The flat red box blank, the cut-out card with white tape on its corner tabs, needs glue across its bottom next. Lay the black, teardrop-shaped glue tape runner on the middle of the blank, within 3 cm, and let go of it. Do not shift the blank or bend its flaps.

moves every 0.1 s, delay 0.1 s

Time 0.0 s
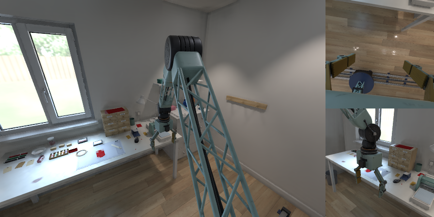C521 R502662457500600500587500550176e518494375

hold
R496501504
R491503511501500501500
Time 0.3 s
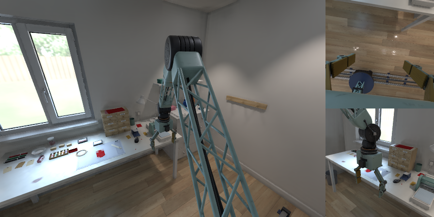C521 R502662457500600500587500550176e518494375

R483507521502500501500
R476508530504499502500
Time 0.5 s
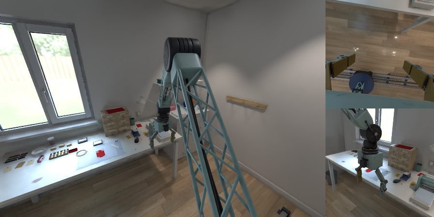C521 R500663460499600501587500550176e517495376

R469510537505499503500
R467509540507499504500
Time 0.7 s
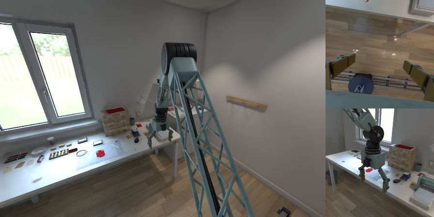C521 R494665467498600503586500551176e515498379

R466510542508499504500
R465509542509499505493
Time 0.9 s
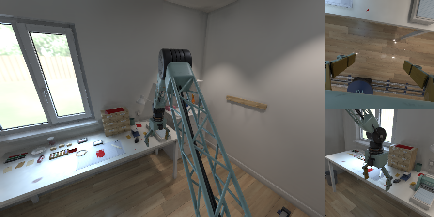C521 R487667476496600507586500551176e512503383

R464509543510498506500
R465509542510498506483
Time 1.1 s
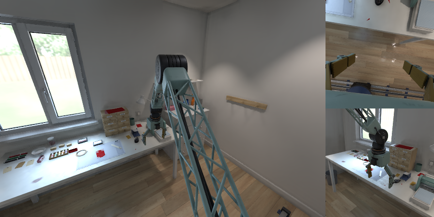C521 R479669485493599511585500552176e508508387

R466509542510499506500
R465509543510499507486
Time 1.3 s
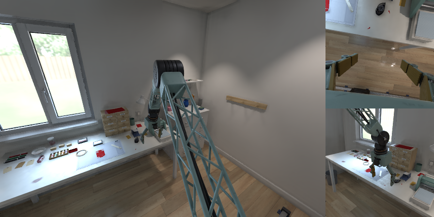C521 R472671494490598516585500553159e505513390

R465509543511498507500
R465509543511498507487
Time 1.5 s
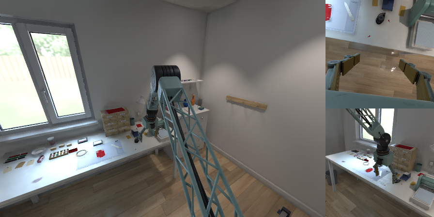C521 R462673505485596523584500554148e501522395

R465510543511499507500
R466512542511499507487
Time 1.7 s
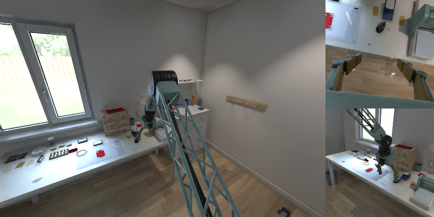C521 R457675512482595527584500555137e500525397

R465513542511499507500
R465514542511499507487
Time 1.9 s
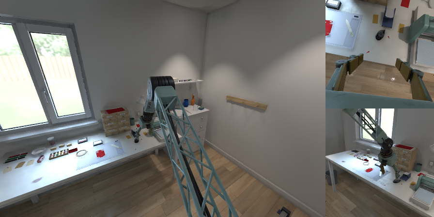C521 R450678521478592532583500556126e498531400

R465516541510498507500
R466519540510498506493
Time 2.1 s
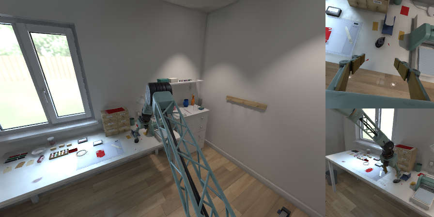C521 R442681530475589537583500556115e495539404

R468522539510499506500
R468526538510499507500
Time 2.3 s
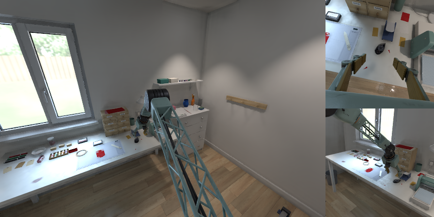C521 R435685538472587541582500557110e492548407

R471531535509499506500
R474536531508499506500
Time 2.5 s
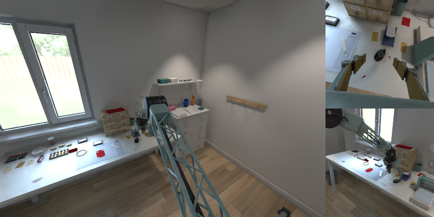C521 R429691546468584544582500558110e490559411

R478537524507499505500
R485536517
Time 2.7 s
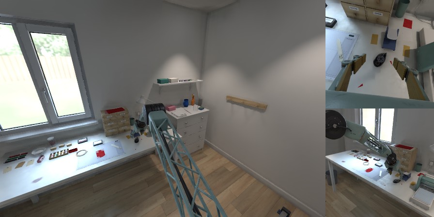C521 R424699552466582546581500558110e488571414

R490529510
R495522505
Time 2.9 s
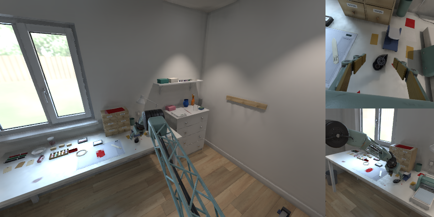C521 R422707555465581548581500559110e486582416

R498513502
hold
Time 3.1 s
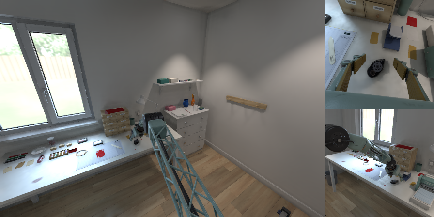C521 R421711555464580549581500559110e486587416

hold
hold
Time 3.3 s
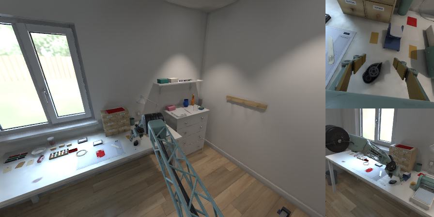C521 R421711556464579549581500559110e486588416

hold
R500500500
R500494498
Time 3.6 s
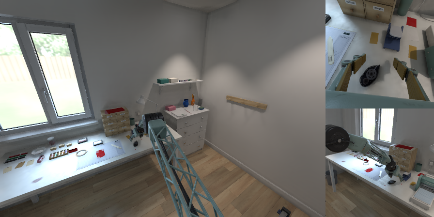C521 R421711556464579550581500559110e486587416

R501489495500500500488
R502488485500501499500
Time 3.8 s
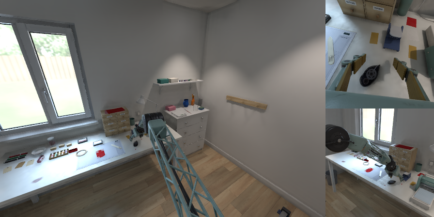C521 R421711555464579550581500559110e486586416

R503494476498501499500
R503500470497501498500
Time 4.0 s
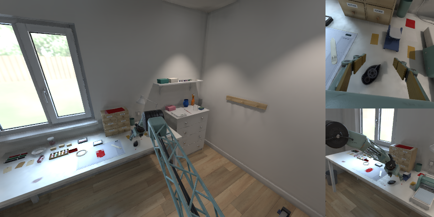C521 R421708553464579550581500558107e485580415

R504505470497501498500
R502513477497501498500
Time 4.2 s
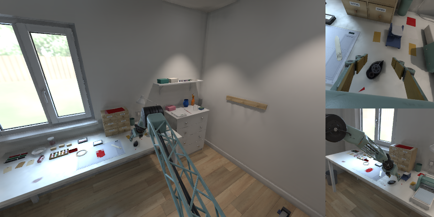C521 R422708545466580550582500557098e484571412

R502517487
R501518494
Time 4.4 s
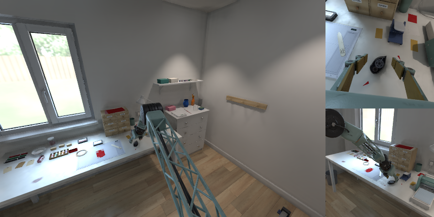C521 R422709542467580549582500557098e484570412

R500512498
R500506500
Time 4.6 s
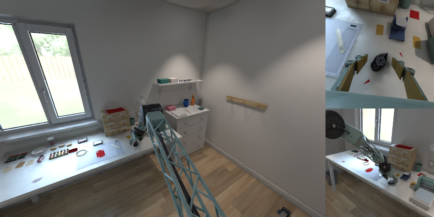C521 R423714540467581548582500557098e483572412

hold
R500500499
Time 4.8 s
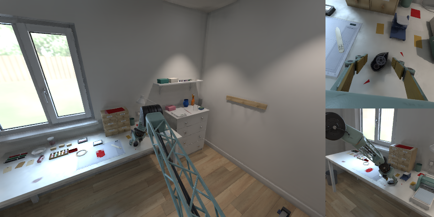C521 R423715540467581548582500557098e483573413

R500500499500500500460
R500500500500500500460
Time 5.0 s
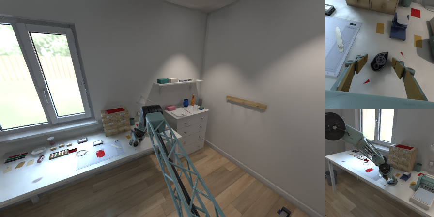C521 R423715540467581548582500557098e483573413

R500500500500500500460
R500500500500500500460
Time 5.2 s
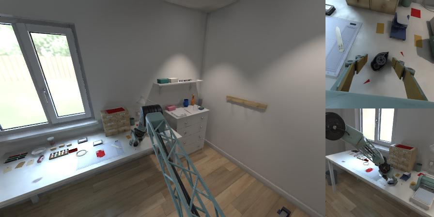C521 R423715540467581548582500557089e483573413

R500500500500500500460
hold
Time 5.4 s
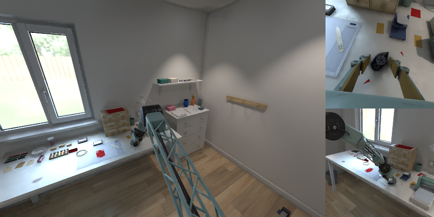C521 R423715540467581548582500557063e483573413

hold
hold
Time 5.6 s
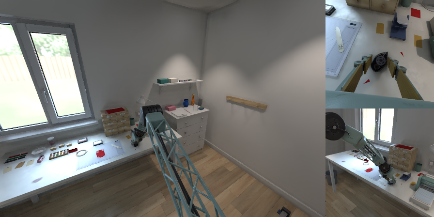C521 R423715540467581548582500557061e483573413

hold
hold
R498491499
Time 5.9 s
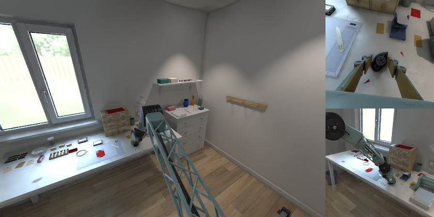C521 R423715540467581548582500557061e483573413

R494482497
R481476491499502499500
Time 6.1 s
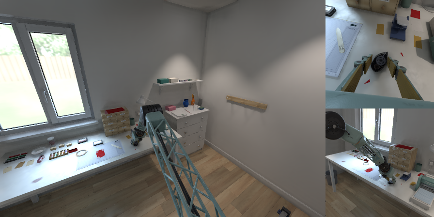C521 R422711540467581548582500557061e483570412

R469478486499505499500
R462485482500506499500
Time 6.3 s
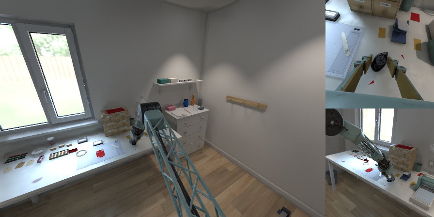C521 R417708538467582548583501555061e481569411

R460490481500506499500
R460496482500506499500
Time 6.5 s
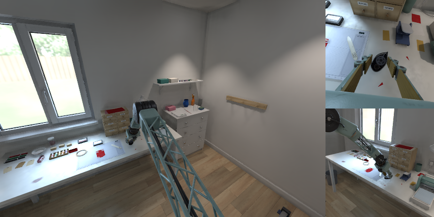C521 R406704533471582550586500551061e472565405

R462499483500507499500
R462499484500507500500
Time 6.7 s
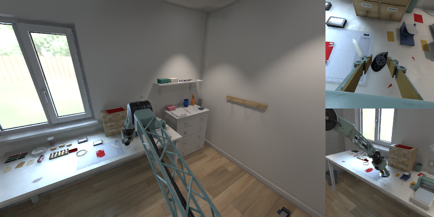C521 R400704530473582550588500548061e469565404

R462500483500507500500
R459500481500507500500
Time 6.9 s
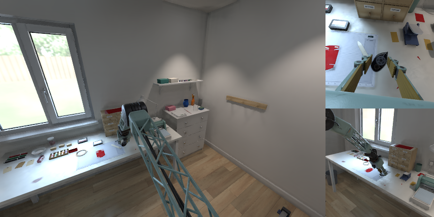C521 R392704526476582551590500543061e462565401

R454499480501508500500
R451499479501509499500
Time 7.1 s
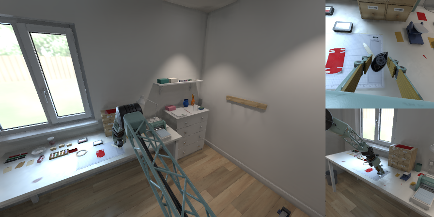C521 R380704521479582553593500537061e452568395

R450500478501510499500
R449501477501510500500
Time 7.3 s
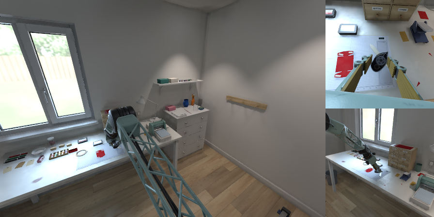C521 R372704517482582554595500532061e448569393

R448501477501509500500
R449501477501508500500
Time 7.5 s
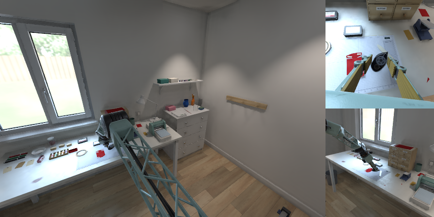C521 R361704512486583555597500525061e440574388

R450503478501507500500
R456506481501505500500
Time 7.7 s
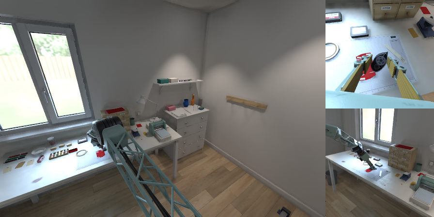C521 R350704507490583555598500519061e433580384

R463509484502503501500
R473511489502502501500
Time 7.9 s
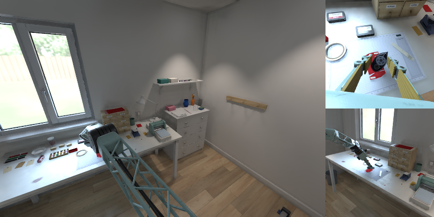C521 R341705503492583555599499515061e426589380

R483512494
R492510497
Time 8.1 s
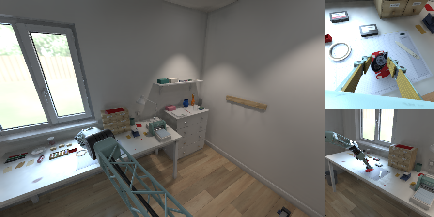C521 R336708501493583556599499513061e423596377

hold
R500500500500499501500
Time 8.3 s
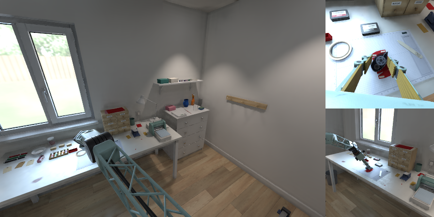C521 R335710500493582557599499513061e421600376

hold
hold
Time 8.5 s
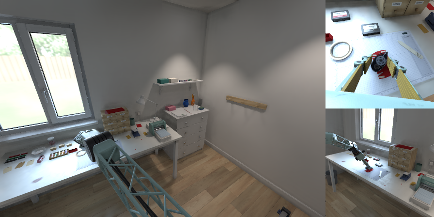C521 R335710500492582557599500514061e422599376

R502502500500501500500
R504506499500502500500
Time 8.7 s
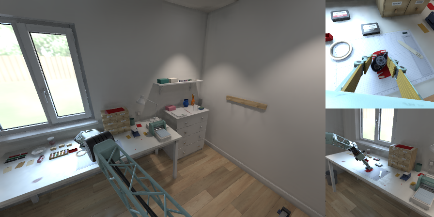C521 R335710500492582556599500514061e422599377

R503509499500502500500
R502509499
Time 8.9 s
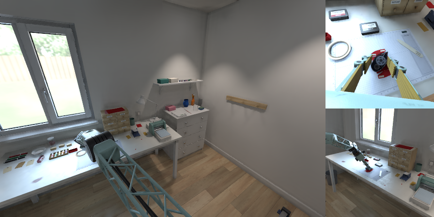C521 R336711500493582557599500512061e422599377

R500507499500501500500
R500506499
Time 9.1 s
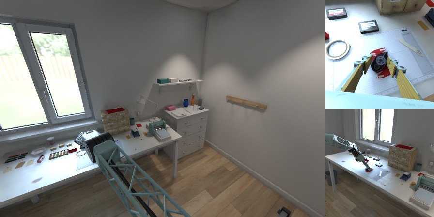C521 R336713500493582557599500512061e422600377

hold
R500501500
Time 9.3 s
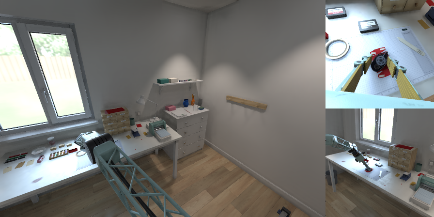C521 R336714500494582557599500511061e421602376

hold
hold
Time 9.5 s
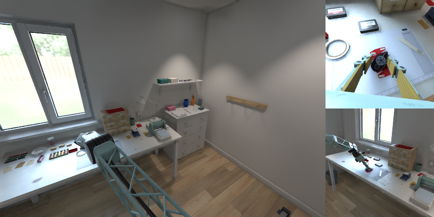C521 R336714500494582557599500511061e421602376

hold
R500501501500500500523
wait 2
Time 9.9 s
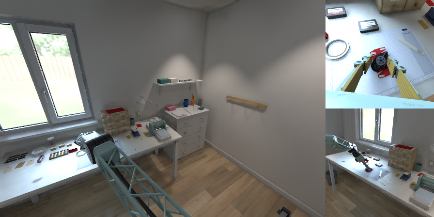C521 R336714500494582557599500511061e421602376

hold
hold
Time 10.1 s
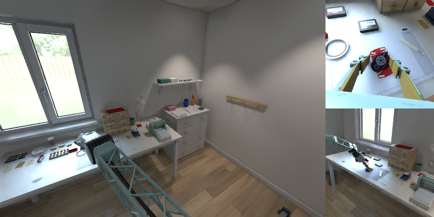C521 R336714500494582557599500511084e421602376

R500500500
R500498500
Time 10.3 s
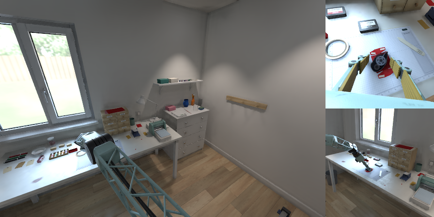C521 R336714500494582557599500511084e421602376

R500492500
R500484499500500500506
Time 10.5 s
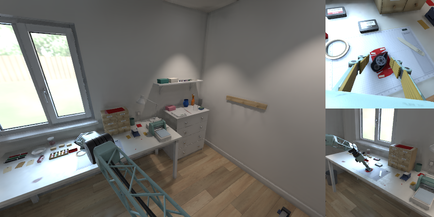C521 R336714500494582557599500511084e421602376

R500475498
R501468497499500500521
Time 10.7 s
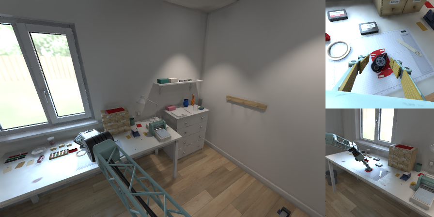C521 R336710500494582557599500511084e421599376

R501460495
R501456492
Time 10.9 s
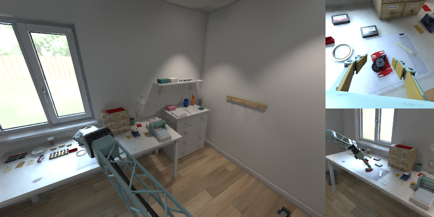C521 R336702499493582557599500511105e422592376

R501456490
R502461491
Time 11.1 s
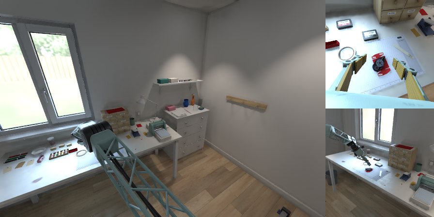C521 R336690497493582557599501512105e423578373

R502471493
R501482495
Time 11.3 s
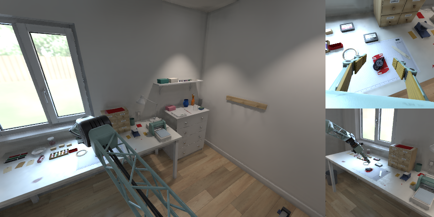C521 R337684496493582557599501512105e423574373

R500492497
hold
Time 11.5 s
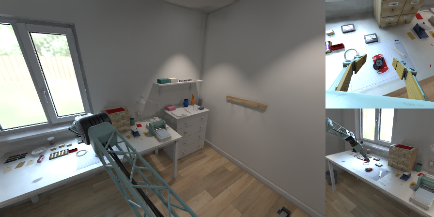C521 R337681495493582557599500512105e424570372

hold
hold
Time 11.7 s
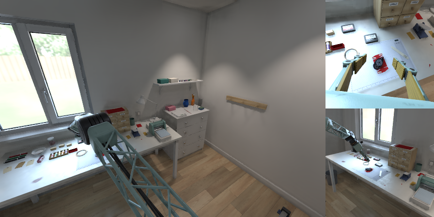C521 R337681494493582556599500511105e424570371

hold
hold
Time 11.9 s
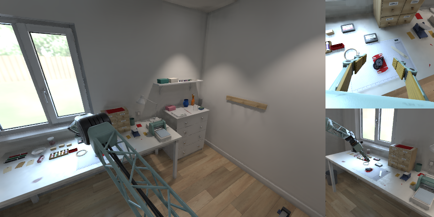C521 R337681494494582556599500511105e424570372

hold
hold
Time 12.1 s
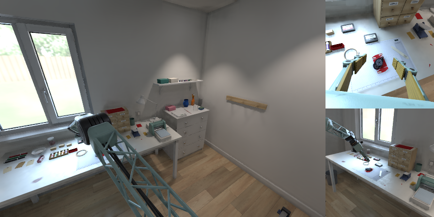C521 R337681494494582556599500511105e424570372

hold
hold
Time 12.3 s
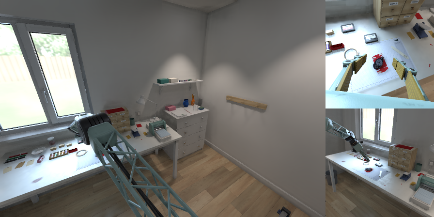C521 R337681494494582556599500511105e424570372

hold
hold
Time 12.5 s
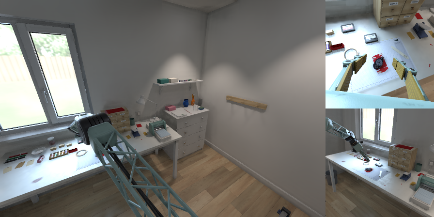C521 R337681494494582556599500511105e424570372

done
